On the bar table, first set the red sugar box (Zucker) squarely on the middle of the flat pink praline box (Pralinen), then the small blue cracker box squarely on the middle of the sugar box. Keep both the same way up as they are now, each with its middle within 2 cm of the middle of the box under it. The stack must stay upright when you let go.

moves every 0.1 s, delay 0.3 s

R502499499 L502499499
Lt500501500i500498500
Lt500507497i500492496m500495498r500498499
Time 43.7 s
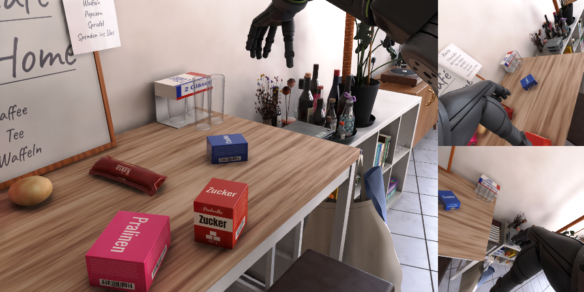C523 R621550526500600500458500591081t513490603i518589604m503589605r489590602l476588586e707501491 L530543456500600500542500409080t513510603i518411604m503411605r489410602l476412586e571523372

Lt500514493i500488493m500490494r500492496l500496497
Lt499517489i500483489m500483488r500486492l499491493
Lt500514489i500485489r500485490l498485486
Lt500508493i500489491m500491493l498487488
Lt500504495m500494495r500494495
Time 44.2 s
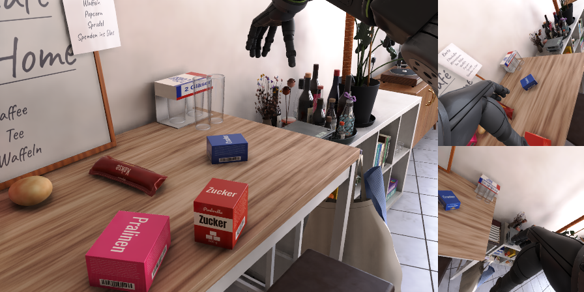C523 R621550526500600500458500591081t513490603i518589604m503589605r489590602l476588586e707501491 L530543456500600500542500409080t513520599i518404601m503404601r489405600l477411585e571523372

Li500497496m500496497r500495495
Ll500497497
L500501498500498500500r500498498l499497497
L492510490499493499500l499497496e497507495
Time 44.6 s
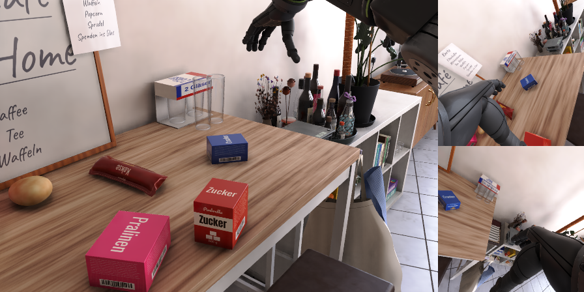C523 R621550526500600500458500591081t513490603i518589604m503589605r489590602l476588586e707501491 L530543456500600500542500409080t512531590i518391591m503391591r489392590l475399575e571523372

L478526478498484498500l499498497e494517489
L464546466497473498500e489530482
R501500499 L454566458496464498500e486541479
L452580459497459499500e482551479
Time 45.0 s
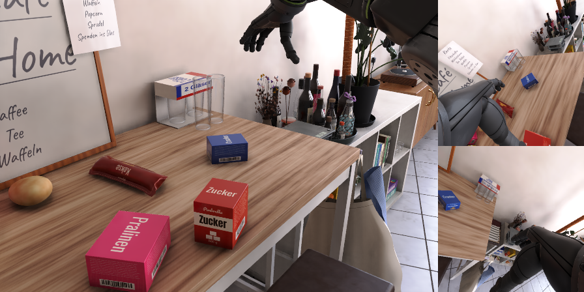C523 R622550526500600500458500591081t513490603i518589604m503589605r489590602l476588586e707501491 L528545455501600499545499411080t512531588i518390590m503389590r489389588l474396572e571523372

L457586468498459501500e480556484
L465581483500463505500e479556490
L476570497502470508500e480549498
L485553507503477509500e482541503
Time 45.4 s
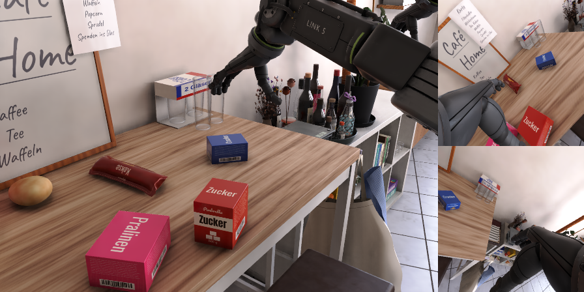C523 R621550526500600500458500591081t513490603i518589604m503589605r489590602l476588586e707501491 L514565442505600498575495434080t512531589i518390590m503389590r489389588l475397572e568535365

L492535510503485508500e486529505
L497519508e491518504
hold
hold
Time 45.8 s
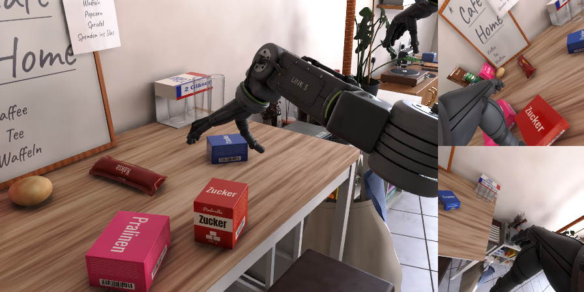C523 R621550526500600500458500591081t513490603i518589604m503589605r489590602l476588586e707501491 L505587440499600501592502461080t512531589i518390590m503389590r489389588l474396572e561551363

hold
hold
hold
hold
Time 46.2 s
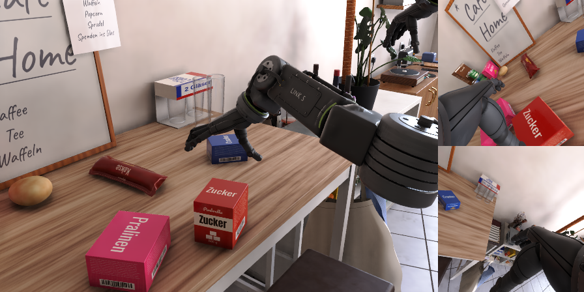C523 R621550526500600500458500591081t513490603i518589604m503589605r489590602l476588586e707501491 L504590442495600502594505466080t512531589i518390590m503389590r489389588l474396572e559555364

L502499499
L503498499
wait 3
L502510499t500499501i500501501m500501501r500501501l501502502
L502522499t500496504r500505504l501502503
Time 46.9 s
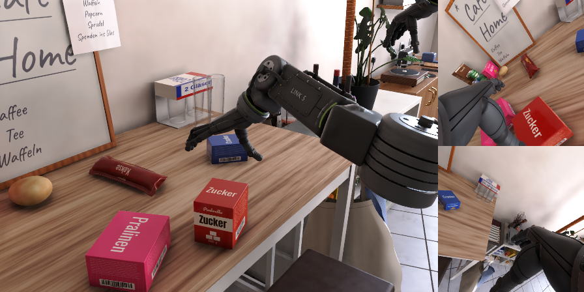C523 R621550526500600500458500591081t513490603i518589604m503589605r489590602l476588586e707501491 L505590442495600502594505466080t512531589i518390590m503389590r489389588l474396571e559555364

L502537499t500493505i500504502m500503501
L502546499t500499502i500501502m500502502r500502501
L502548499t500497503i500501501m500501501r500501501
L502544499t500487507i500507504m500504502
L502535499t500499501i500502501m500501501
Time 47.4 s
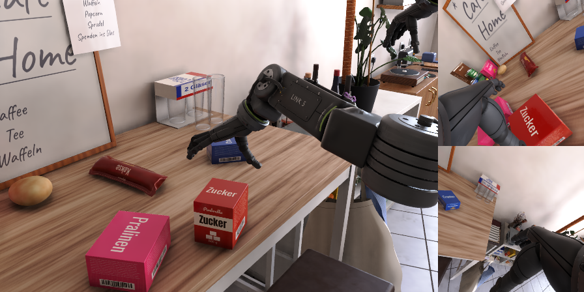C523 R621550526500600500458500591081t513490603i518589604m503589605r489590602l476588586e707501491 L505596442495600502594505466080t512528592i518392591m503390591r489393591l475398574e560555363

L502527499t501493504i500506504m500503502
L502516499t500507496i500498499m500500501
L502508500t500498501i500501501m500501501
Lt500506497i500497499
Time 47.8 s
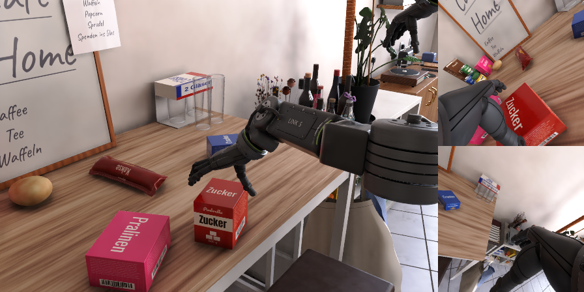C523 R621550526500600500458500591081t513490603i518589604m503589605r489590602l476588586e707501491 L505610442495600502594505466080t512520597i517397594m503394593r489394592l475398574e559555364

Lt500504498
hold
hold
Lt488497501i501506505m500506506r499507506l498506506
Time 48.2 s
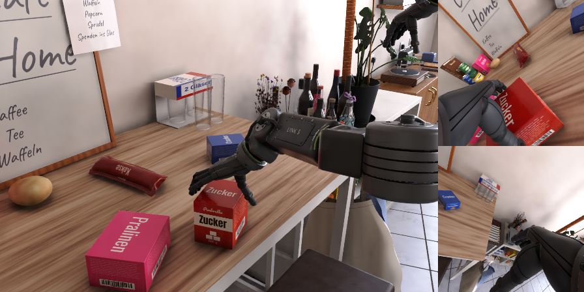C523 R621550526500600500458500591081t513490603i518589604m503589605r489590602l476588586e707501491 L505615442495600502594505466080t513522596i517396595m503394595r489394592l475398574e558556365

Lt484485506i501514507m500512506r499516507l499507507
Lt488477508i501516507m500514505r499517507l498507507
Lt497477507i500517506m500516504r500517505l499509507
L502499499t503472505i500505503m500514503r501517503l501510507
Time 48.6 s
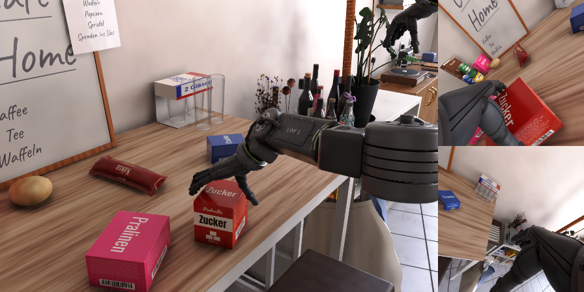C523 R621550526500600500458500591081t513490603i518589604m503589605r489590602l476588586e707501491 L505615442495600502594505466080t510526594i518396595m503395596r489395593l475399575e558556365

Lt505463505i499507504m500513503r501512503l502510506
Lt506460503i499517504m499514502r501517502l503510505
Lt503459499m499515501r500517502l503511505
Lt500456497l502510505
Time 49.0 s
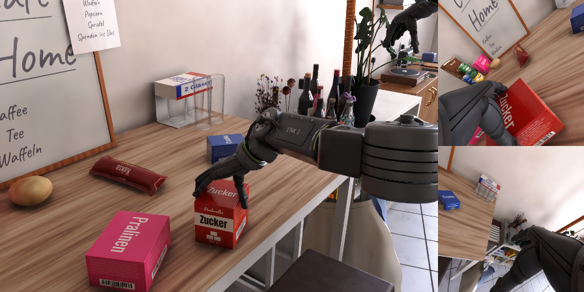C523 R621550526500600500458500591081t513490603i518589604m503589605r489590602l476588586e707501491 L505614442495600502594505466080t499507601i519408602m503411602r488411600l473410585e558556365

Lt500455496l501509504
Lt501455496i500515503
Lt502455496
hold
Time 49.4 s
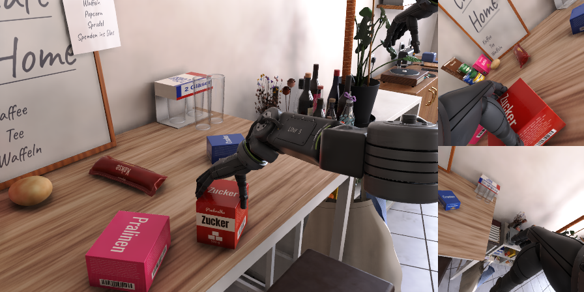C523 R622550526500600500458500591081t513490603i518589604m503589605r489590602l476588586e707501491 L505614442495600502594506465080t501504603i518410602m503412603r488413601l475414587e559555365

hold
L502487500
L501471499
L500451499
L500438498e504499495
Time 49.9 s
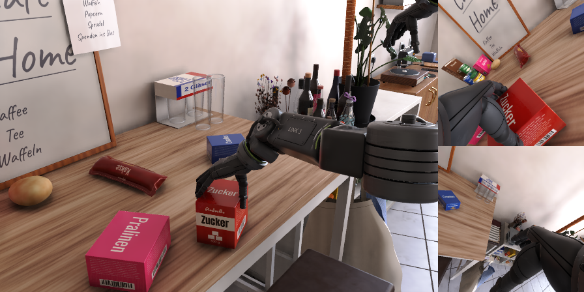C523 R621550526500600500458500591081t513490603i518589604m503589605r489590602l476588586e707501491 L505614442494600502594506465080t501503603i518410602m503411603r488412601l474415587e559556365

L501437497
L501446497
L500463498
hold
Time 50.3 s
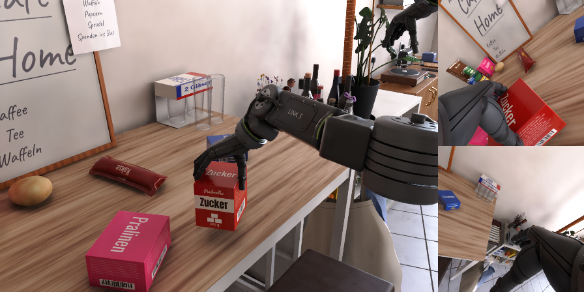C523 R621550526500600500458500591081t513490603i518589604m503589605r489590602l476588586e707501491 L504601442495600502594505466080t502503603i518410602m503411603r488412601l475416588e560554364

hold
hold
hold
hold
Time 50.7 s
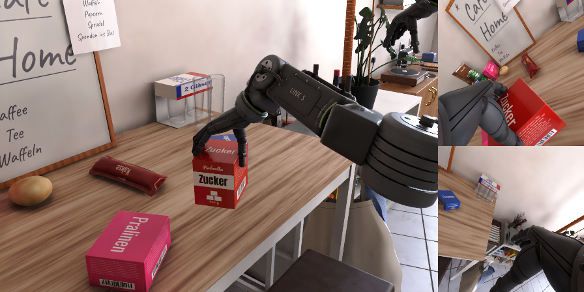C523 R621550526500600500458500591081t513490603i518589604m503589605r489590602l476588586e707501491 L504590441495600502594505466080t501503603i518410602m503411603r488412601l475416588e560555364

R503499499
L500497498
L491497493
L480496486500499500500
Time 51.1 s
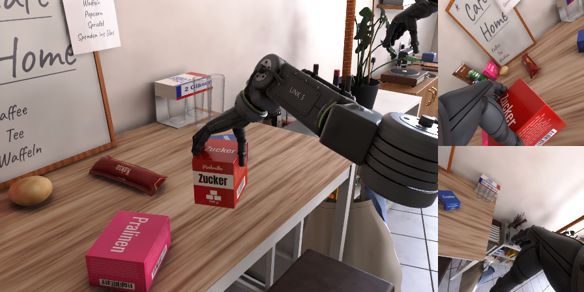C523 R621550526500600500458500591081t513490603i518589604m503589605r489590602l476588586e707501491 L504589441495600502594505466080t501503603i518410602m503411603r488412601l475416588e560555364

L466495477500497500500
L455494470500496500500
L447494466500496501500
L444494464500495501500
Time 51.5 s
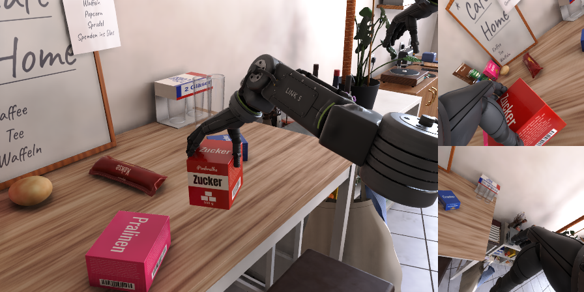C523 R621550526500600500458500591081t513490603i518589604m503589605r489590602l476588586e707501491 L500589439496600502594505466080t501503603i518410602m503411603r488412601l475416588e560555364

L443495463500495501500
L443496463500495501500
L445501464500495501500
L449506467
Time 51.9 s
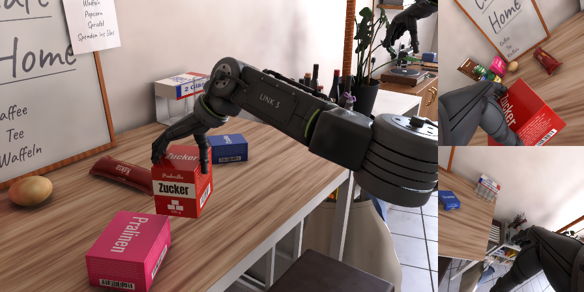C523 R621550526500600500458500591081t513490603i518589604m503589605r489590602l476588586e707501491 L483588429496600502595504470080t501503603i518410602m503411603r488412601l475416588e558555365

L462513474
L476518483
L489519491
L497515495
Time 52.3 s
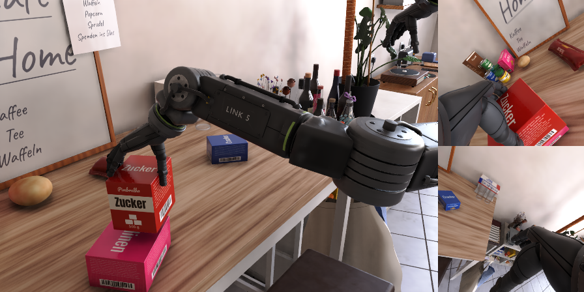C523 R621550526500600500458500591081t513490603i518589604m503589605r489590602l476588586e707501491 L465589418496600502597504475080t501503603i518410602m503411603r488412601l475416588e553559371

L501509498
hold
hold
L502500499500499500500
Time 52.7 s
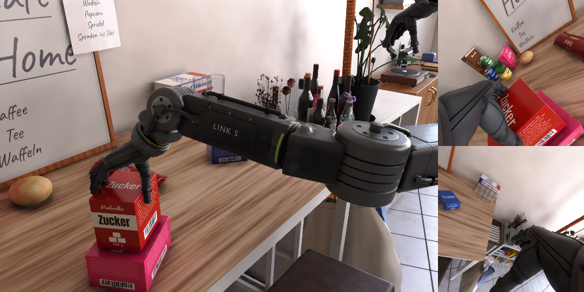C523 R621550526500600500458500591081t513490603i518589604m503589605r489590602l476588586e707501491 L460596415496600502597504475080t501503603i518410602m503411603r488412601l475416588e551561374

hold
hold
hold
hold
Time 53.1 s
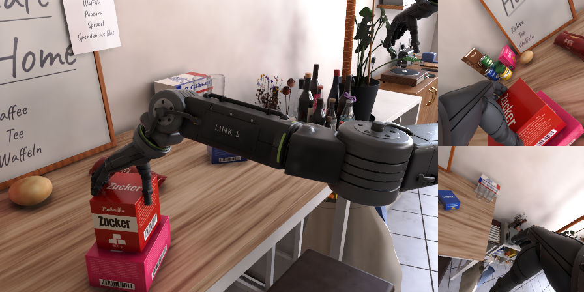C523 R622550526500600500458500591081t513490603i518589604m503589605r489590602l476588586e707501491 L460596415495600501597505475080t501503603i518410602m503411603r488412601l475416588e551561374

Lt500477501i500508502m500507500r500508501l501504502
Lt500501500i500500501m500501500r500501500l500501500
Li500499500m500499500r500499500l500499500
Lt500501500i500499499m500499500r500499500
Li500499498m500498500r500498500
Lt500499500i500498498m500497500r500498500l500498499
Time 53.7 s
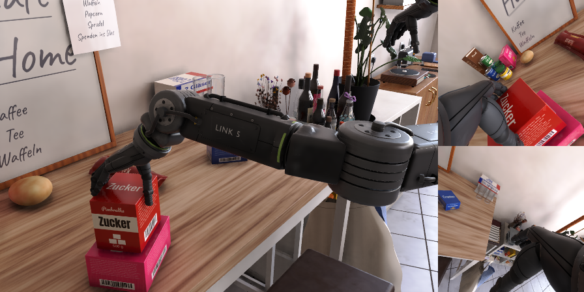C523 R621550526500600500458500591081t513490603i518589604m503589605r489590602l476588586e707501491 L460596415495600501597506476080t502506603i518407602m503410603r488411600l475415588e551560373

Lt503508497i500489493m500491496r501490496l500490493
L501497500t508517492i500486491m500488493r501489494l498485488
L501485500t510522487i499488492m500488492r501487492l501487489
L503471502500501500500t508513492i499493495l501493494
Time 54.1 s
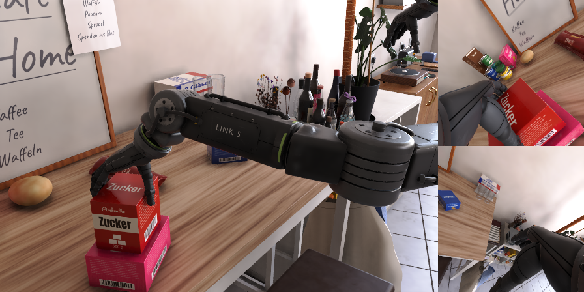C523 R622550526500600500458500591081t513490603i518589604m503589605r489590602l476588586e707501491 L460596415495600501597505476080t502508602i518405599m503407603r488408600l475413586e551560373

L508461515500503500500t505504498m501497498l501496496
L515459530500506501500i500498499
L521469547501509501500t499498500i500500501
L525481559501511501500t499499500i500502502
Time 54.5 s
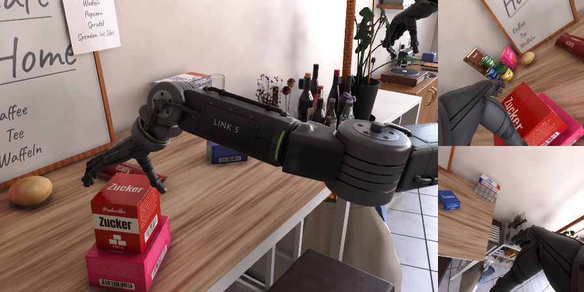C523 R621550526500600500458500591081t513490603i518589604m503589605r489590602l476588586e707501491 L460592415495600501597505476080t512529593i518391590m503394595r489394592l476400575e551561374

L527492565501513501500i500504503
L529497568501515501500t501500500i500504503
L530498568502517501500
L530498568502518501500
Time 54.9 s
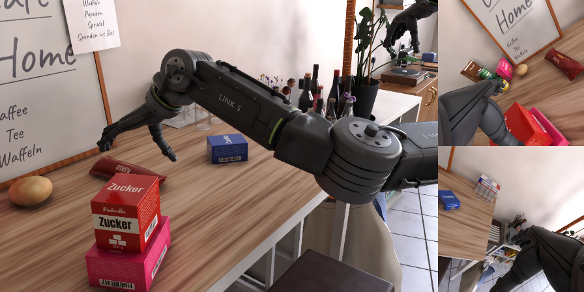C523 R621550526500600500458500591081t513490603i518589604m503589605r489590602l476588586e707501491 L466582430495600502594506467080t512527593i517392591m504394595r489394592l475398574e549562378

L530499568502519502500
L529499568502519502500
L529499568503520502500
L529499569503520501500e489513540
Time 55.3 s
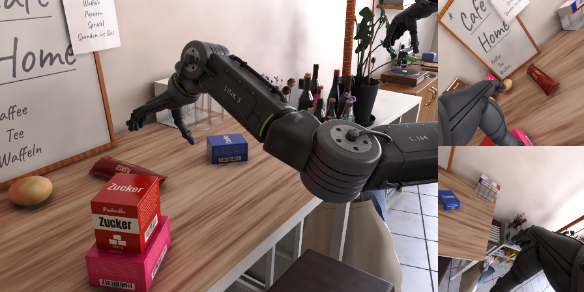C523 R621550526500600500458500591081t513490603i518589604m503589605r489590602l476588586e707501491 L475582452494600504586507450080t513527593i517395594m504394595r489394592l475398574e545565385

L530500568503520501500
L530501568502520502500
L530504568502520502500
L529506568502520502500
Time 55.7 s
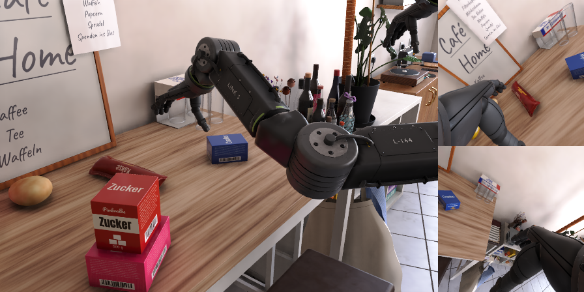C523 R621550526500600500458500591081t513490603i518589604m503589605r489590602l476588586e707501491 L483582474494599508574510433080t513527593i517395594m504394595r489394592l475398574e542571396

L529510568502520502500
L529513567502519502500
L529517566502518502500
L528522564503517502500
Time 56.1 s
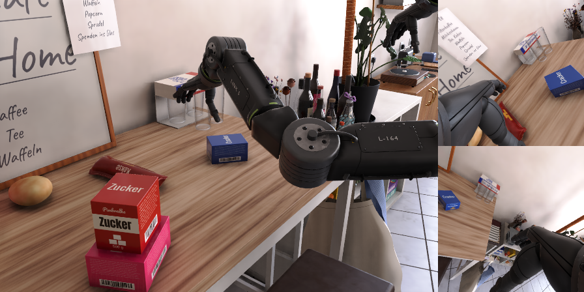C523 R621550526500600500458500591081t513490603i518589604m503589605r489590602l476588586e707501491 L492584496494599511557512419080t513527593i517395594m504394595r489394592l475398574e540574410

L527529561503516502500
L525535558502516501500
L523544551502514501500
L520549544502512501500
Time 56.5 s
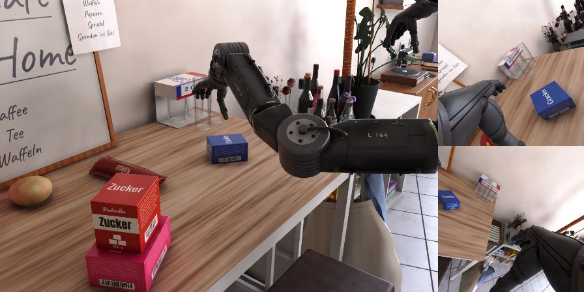C523 R621550526500600500458500591081t513490603i518589604m503589605r489590602l476588586e707501491 L500590517495599514540515409080t513527593i517395594m504394595r489394592l475398574e541577426

L515548532501508501500
L511541522501505501500
L507528511
hold
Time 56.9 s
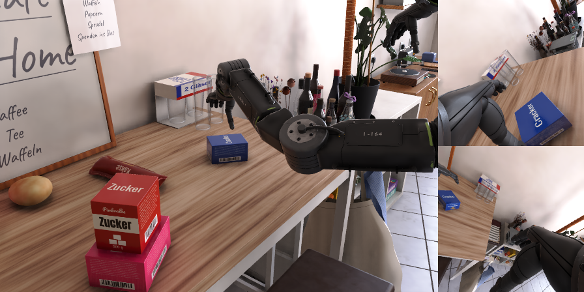C523 R621550526500600500458500591081t513490603i518589604m503589605r489590602l476588586e707501491 L507603534497599516525517405080t513527593i517395594m504394595r489394592l475398574e545582439

L502505500
hold
hold
hold
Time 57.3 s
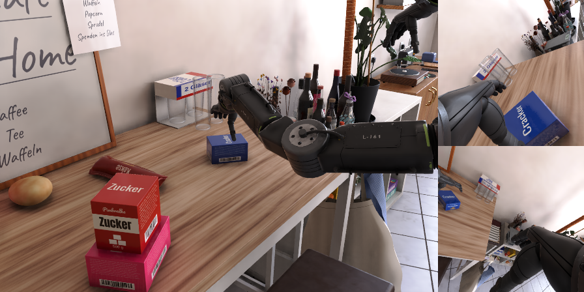C523 R621550526500600500458500591081t513490603i518589604m503589605r489590602l476588586e707501491 L509612538497599517522517404080t513527593i517395594m504394595r489394592l475398574e548586443

L502508499
L502518499500499500500
L501527498
L501531498500498500500e502510498
L501528498
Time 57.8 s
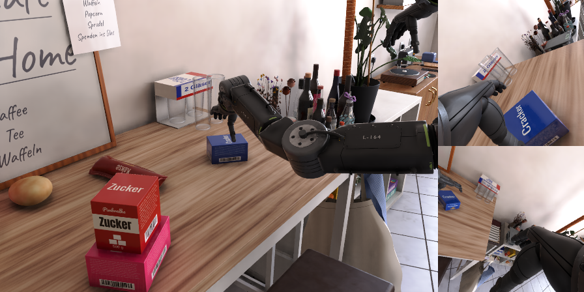C523 R621550526500600500458500591081t513490603i518589604m503589605r489590602l476588586e707501491 L509614538497599517522517404080t513527593i517395594m504394595r489394592l475398574e548587443

L502524498
L502514498
L502507499
hold
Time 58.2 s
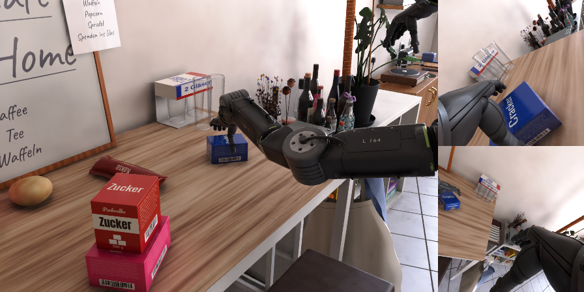C523 R621550526500600500458500591081t513490603i518589604m503589605r489590602l476588586e707501491 L508623538496599517524517404080t513527593i517395594m504394595r489394592l475398574e549590442

hold
hold
hold
Lt487495503i501506505m500507506r500507506l497506506
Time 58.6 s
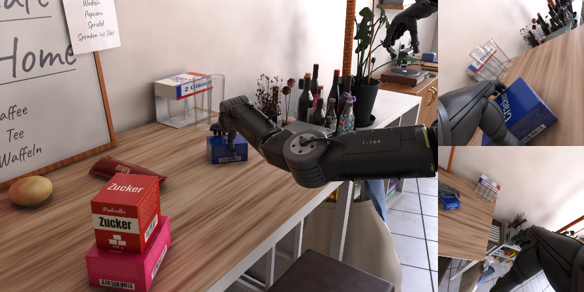C523 R621550526500600500458500591081t513490603i518589604m503589605r489590602l476588586e707501491 L508626538496599517524517404080t513527593i517395594m504394595r489394592l475398574e549591442

Lt486486507i501513507m499513506r500516507l499508508
Lt488477509i501516507m499515505r499517507l499508507
Lt497477507i500517506m500516504r499517505l500509507
Lt502471505i499507504m500514503r500517503l500509506
Lt505462503i499507504m500513503r501517502l501508505
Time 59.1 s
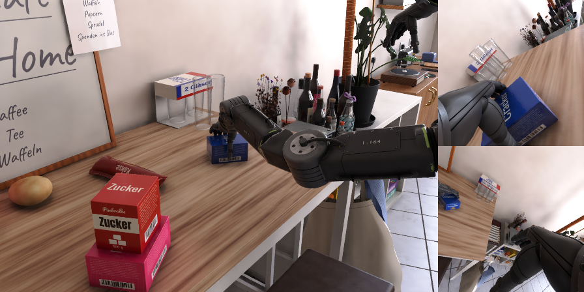C523 R621550526500600500458500591081t513490603i518589604m503589605r489590602l476588586e707501491 L508626538496599517524517404080t501518598i518404599m503403600r489405598l474404580e549592442

Lt506460500i499517503m500514502r501517502l502510505
Lt503459498m500515501r501517501
Lt502455494i500517503m500516500r501517501l501507504
Li500514503
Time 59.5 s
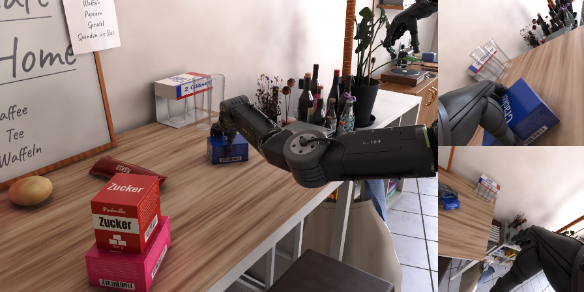C523 R622550526500600500458500591081t513490603i518589604m503589605r489590602l476588586e707501491 L508626538496598517524518404078t502502604i518408602m503414604r488414600l474412586e549591442

Li500513503
hold
Lt502455494m501514500
hold
L502495499
L502485499
L501470498
L500455496
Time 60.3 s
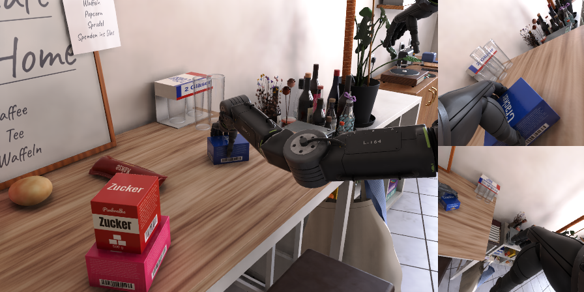C523 R621550526500600500458500591081t513490603i518589604m503589605r489590602l476588586e707501491 L508626538496598517524518404075t505502604i518412603m503415604r488415601l474414587e549591442

L500445491
L498443487
L497447485
L496456485
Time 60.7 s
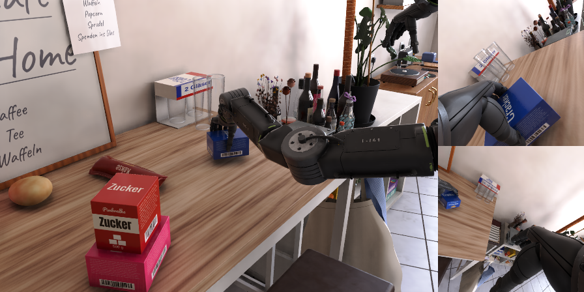C523 R621550526500600500458500591081t513490603i518589604m503589605r489590602l476588586e707501491 L508619538496599517524517404075t505502604i518412603m503415604r488416601l474415587e548589442

L498469489
L499482492
hold
hold
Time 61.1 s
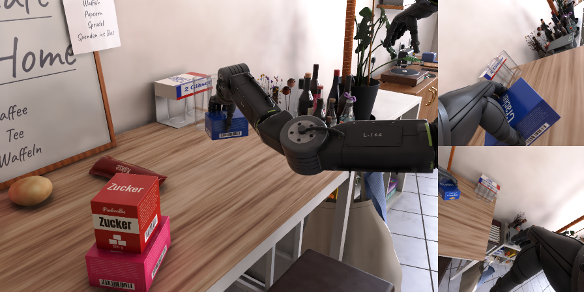C523 R621550526500600500458500591081t513490603i518589604m503589605r489590602l476588586e707501491 L507603534496598517524517404075t505502604i518412603m503415604r488416601l474415587e546583440

hold
hold
L497492488500498500500
L492485475500495500500
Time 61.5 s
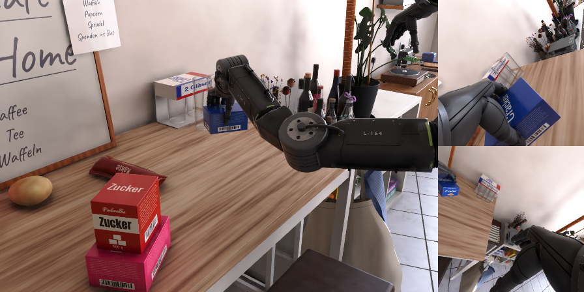C523 R621550526500600500458500591081t513490603i518589604m503589605r489590602l476588586e707501491 L506599532496599517524517404075t505502604i518412603m503415604r488416601l474415587e545581439

L486476458500491500500
L482470446500488500500
L479466439500485500500
L477464437500483500500
L477464436500482500500e494484455
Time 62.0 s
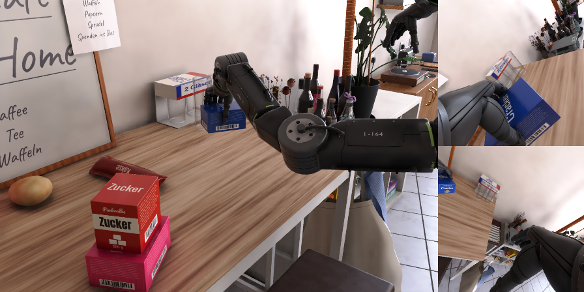C523 R621550526500600500458500591081t513490603i518589604m503589605r489590602l476588586e707501491 L504595526496599517528517405075t505502604i518412603m503415604r488416601l474415587e544580434

L477465436500481500500e496482457
L477467435500480500500
L476471433500478500500
L475476431499478500500
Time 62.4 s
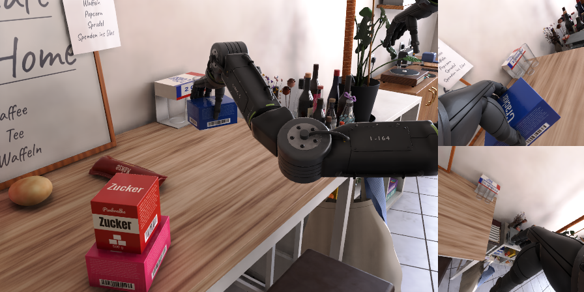C523 R621550526500600500458500591081t513490603i518589604m503589605r489590602l476588586e707501491 L496585507493598516544518412075t505502604i518412603m503415604r488416601l474415587e540577419

L475481430499478500500
L474487429500478500500
L474493429500477500500
L474496429500477500500
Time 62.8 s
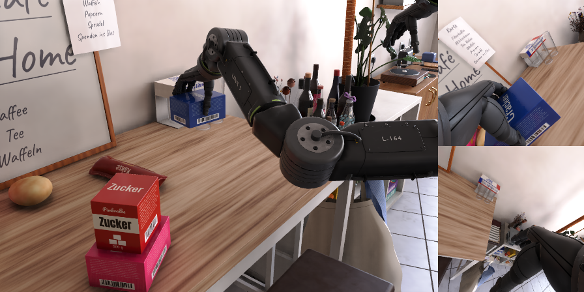C523 R621550526500600500458500591081t513490603i518589604m503589605r489590602l476588586e707500491 L488576486489598514562518424075t505502604i518412603m503415604r488416601l474415587e540572405

L474497429500478500500
L474497429499479500500
L474498429499480500500
L474498429500481500500e511492475
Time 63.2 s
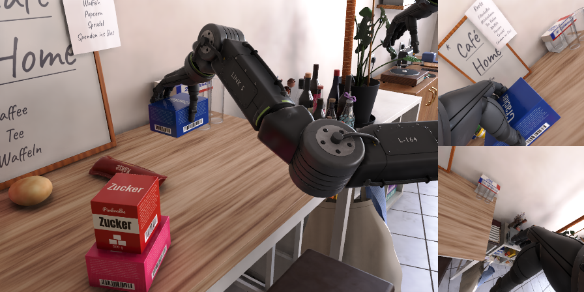C523 R621550526500600500458500591081t513490603i518589604m503589605r489590602l476588586e707501491 L479573464486598511579517441075t505502604i518412603m503415604r488416601l474415587e543568391

L474499429500482500500e512492478
L475502429500483500500e511493480
L476507432499485500500
L481515445499489500500
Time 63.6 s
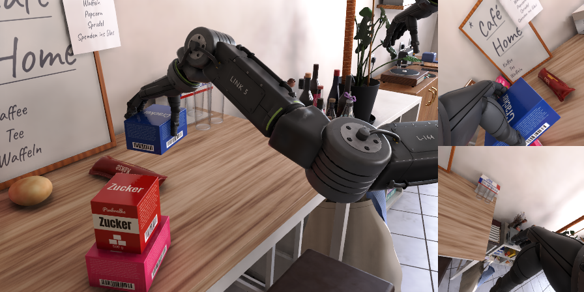C523 R621550526500600500458500591081t513490603i518589604m503589605r489590602l476588586e707501491 L470573442485599508590517460075t505502604i518412603m503415604r488416601l474415587e547563380

L487522460
L494523478
L499520489
L501512496500499501500
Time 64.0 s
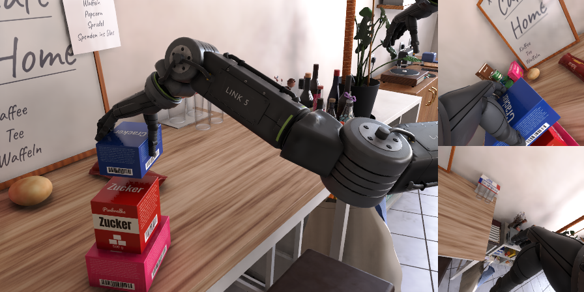C523 R621550526500600500458500591081t513490603i518589604m503589605r489590602l476588586e707501491 L461576420484599505596517476075t505502604i518412603m503415604r488416601l474415587e551561374

hold
hold
hold
hold
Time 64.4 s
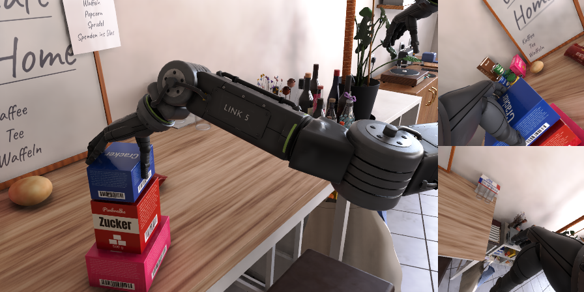C523 R621550526500600500458500591081t513490603i518589604m503589605r489590602l476588586e707501491 L459583415484599504596517478075t505502604i518412603m503415604r488416601l474415587e553560371

Lt500466498i500510502m500511500r501510501l501504502
Lt500488501i500503501m500504500r500504501l500501501
L502498499t500501500i500499500m500499500r500499500l500499500
Lr500499500
Lt500500501i500499500m500498500r500498500l500499499
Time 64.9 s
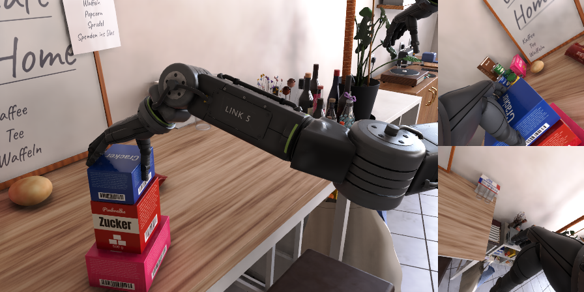C523 R621550526500600500458500591081t513490603i518589604m503589605r489590602l476588586e707501491 L459583415483598504596517479076t505502604i518412603m503415604r489416601l474414587e553560371

Lt500499500i500498500m500498500r500498500l500499499
Lt501503499m500495500r500493500l500495497
L502497500t505511496i499492497m500491498r501490497l501491493
L502487500t507518492i499487493m500487494r501488495l501488490
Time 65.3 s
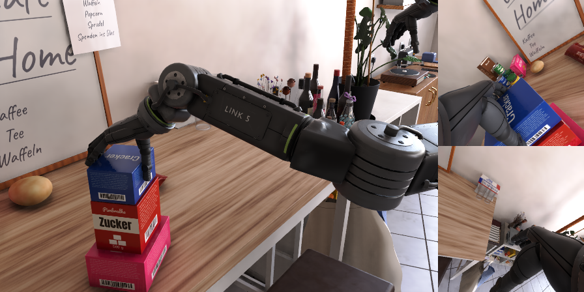C523 R621550526500600500458500591081t513490603i518589604m503589605r489590602l476588586e707501491 L459583415483599504596517479080t505507603i518409602m503413604r488413601l474413586e553560371

L502475500t505518490i499487491m500488492r501490494l500488489
L507460500t504510493i500493494m500490493r500492494l499492492
L515452500t502504497i500498498r500494495l500497497
L531455501l500499499e507489492
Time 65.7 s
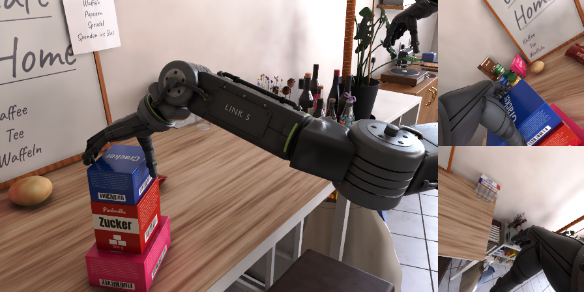C523 R621550526500600500458500591081t513490603i518589604m503589605r489590602l476588586e707501491 L460581415483599504596517479080t511520598i518398597m503402600r489401597l476404579e553560371

L546464501t500500499i500501500e522476476
L557475501t499500499e534465466
L561482502e540462465
L556488502e537465472
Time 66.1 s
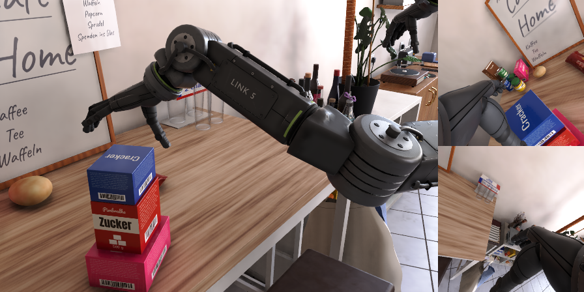C523 R621550526500600500458500591081t513490603i518589604m503589605r489590602l476588586e707501491 L464568415483598504596517479080t513527594i517394594m503394595r489394592l475398574e552559372

L545493502e529475480
L529496502t501500500
hold
hold
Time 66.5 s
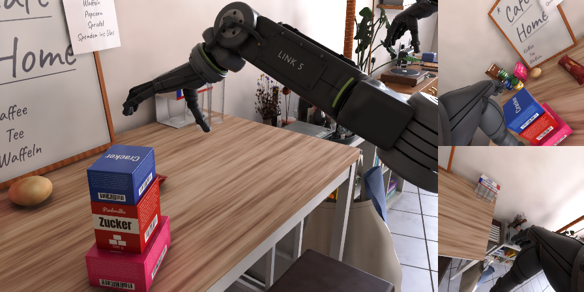C523 R622550526500600500458500591081t513490603i518589604m503589605r489590602l476588586e707501491 L482562416482598504596518479080t512527594i517395594m503394595r489394592l475398574e564548362

hold
hold
hold
hold
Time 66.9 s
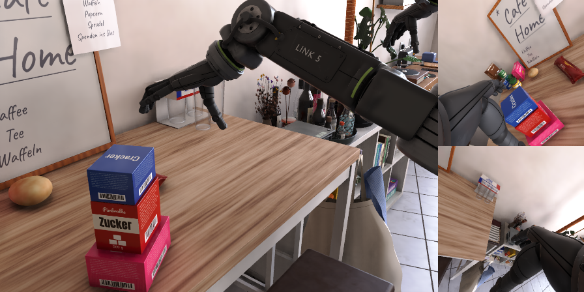C523 R621550526500600500458500591081t513490603i518589604m503589605r489590602l476588586e707501491 L487561417483598504596517479080t513527594i517395594m503394595r489394592l475398574e568545359

hold
L502499499
hold
hold
hold
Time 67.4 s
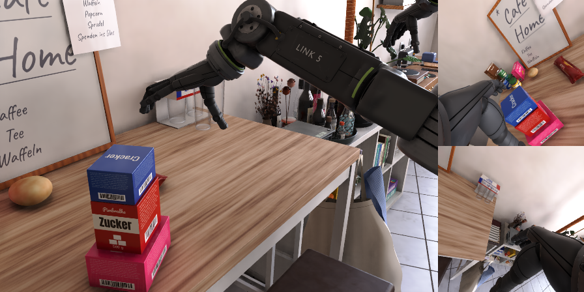C523 R621550526500600500458500591081t513490603i518589604m503589605r489590602l476588586e707501491 L487561417483599504596517479080t513527594i517395594m503394595r489394592l475398574e568545359

hold
hold
hold
hold
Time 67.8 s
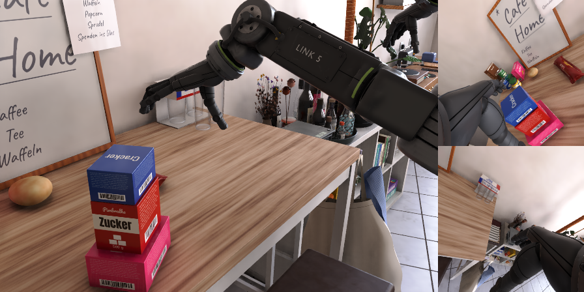C523 R621550526500600500458500591081t513490603i518589604m503589605r489590602l476588586e707501491 L487561416483599504596517479080t513527594i517395594m503394595r489394592l475398574e568545358

hold
hold
hold
hold
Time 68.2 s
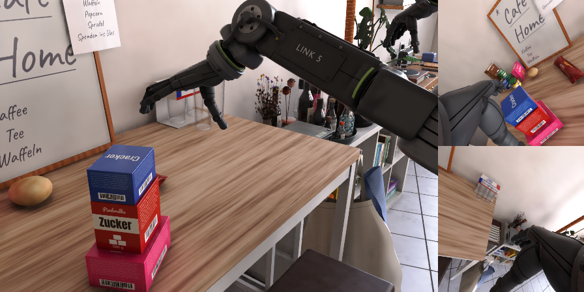C523 R621550526500600500458500591081t513490603i518589604m503589605r489590602l476588586e707501491 L487561416483599504596517479080t513527594i517395594m503394595r489394592l475398574e568545358

done
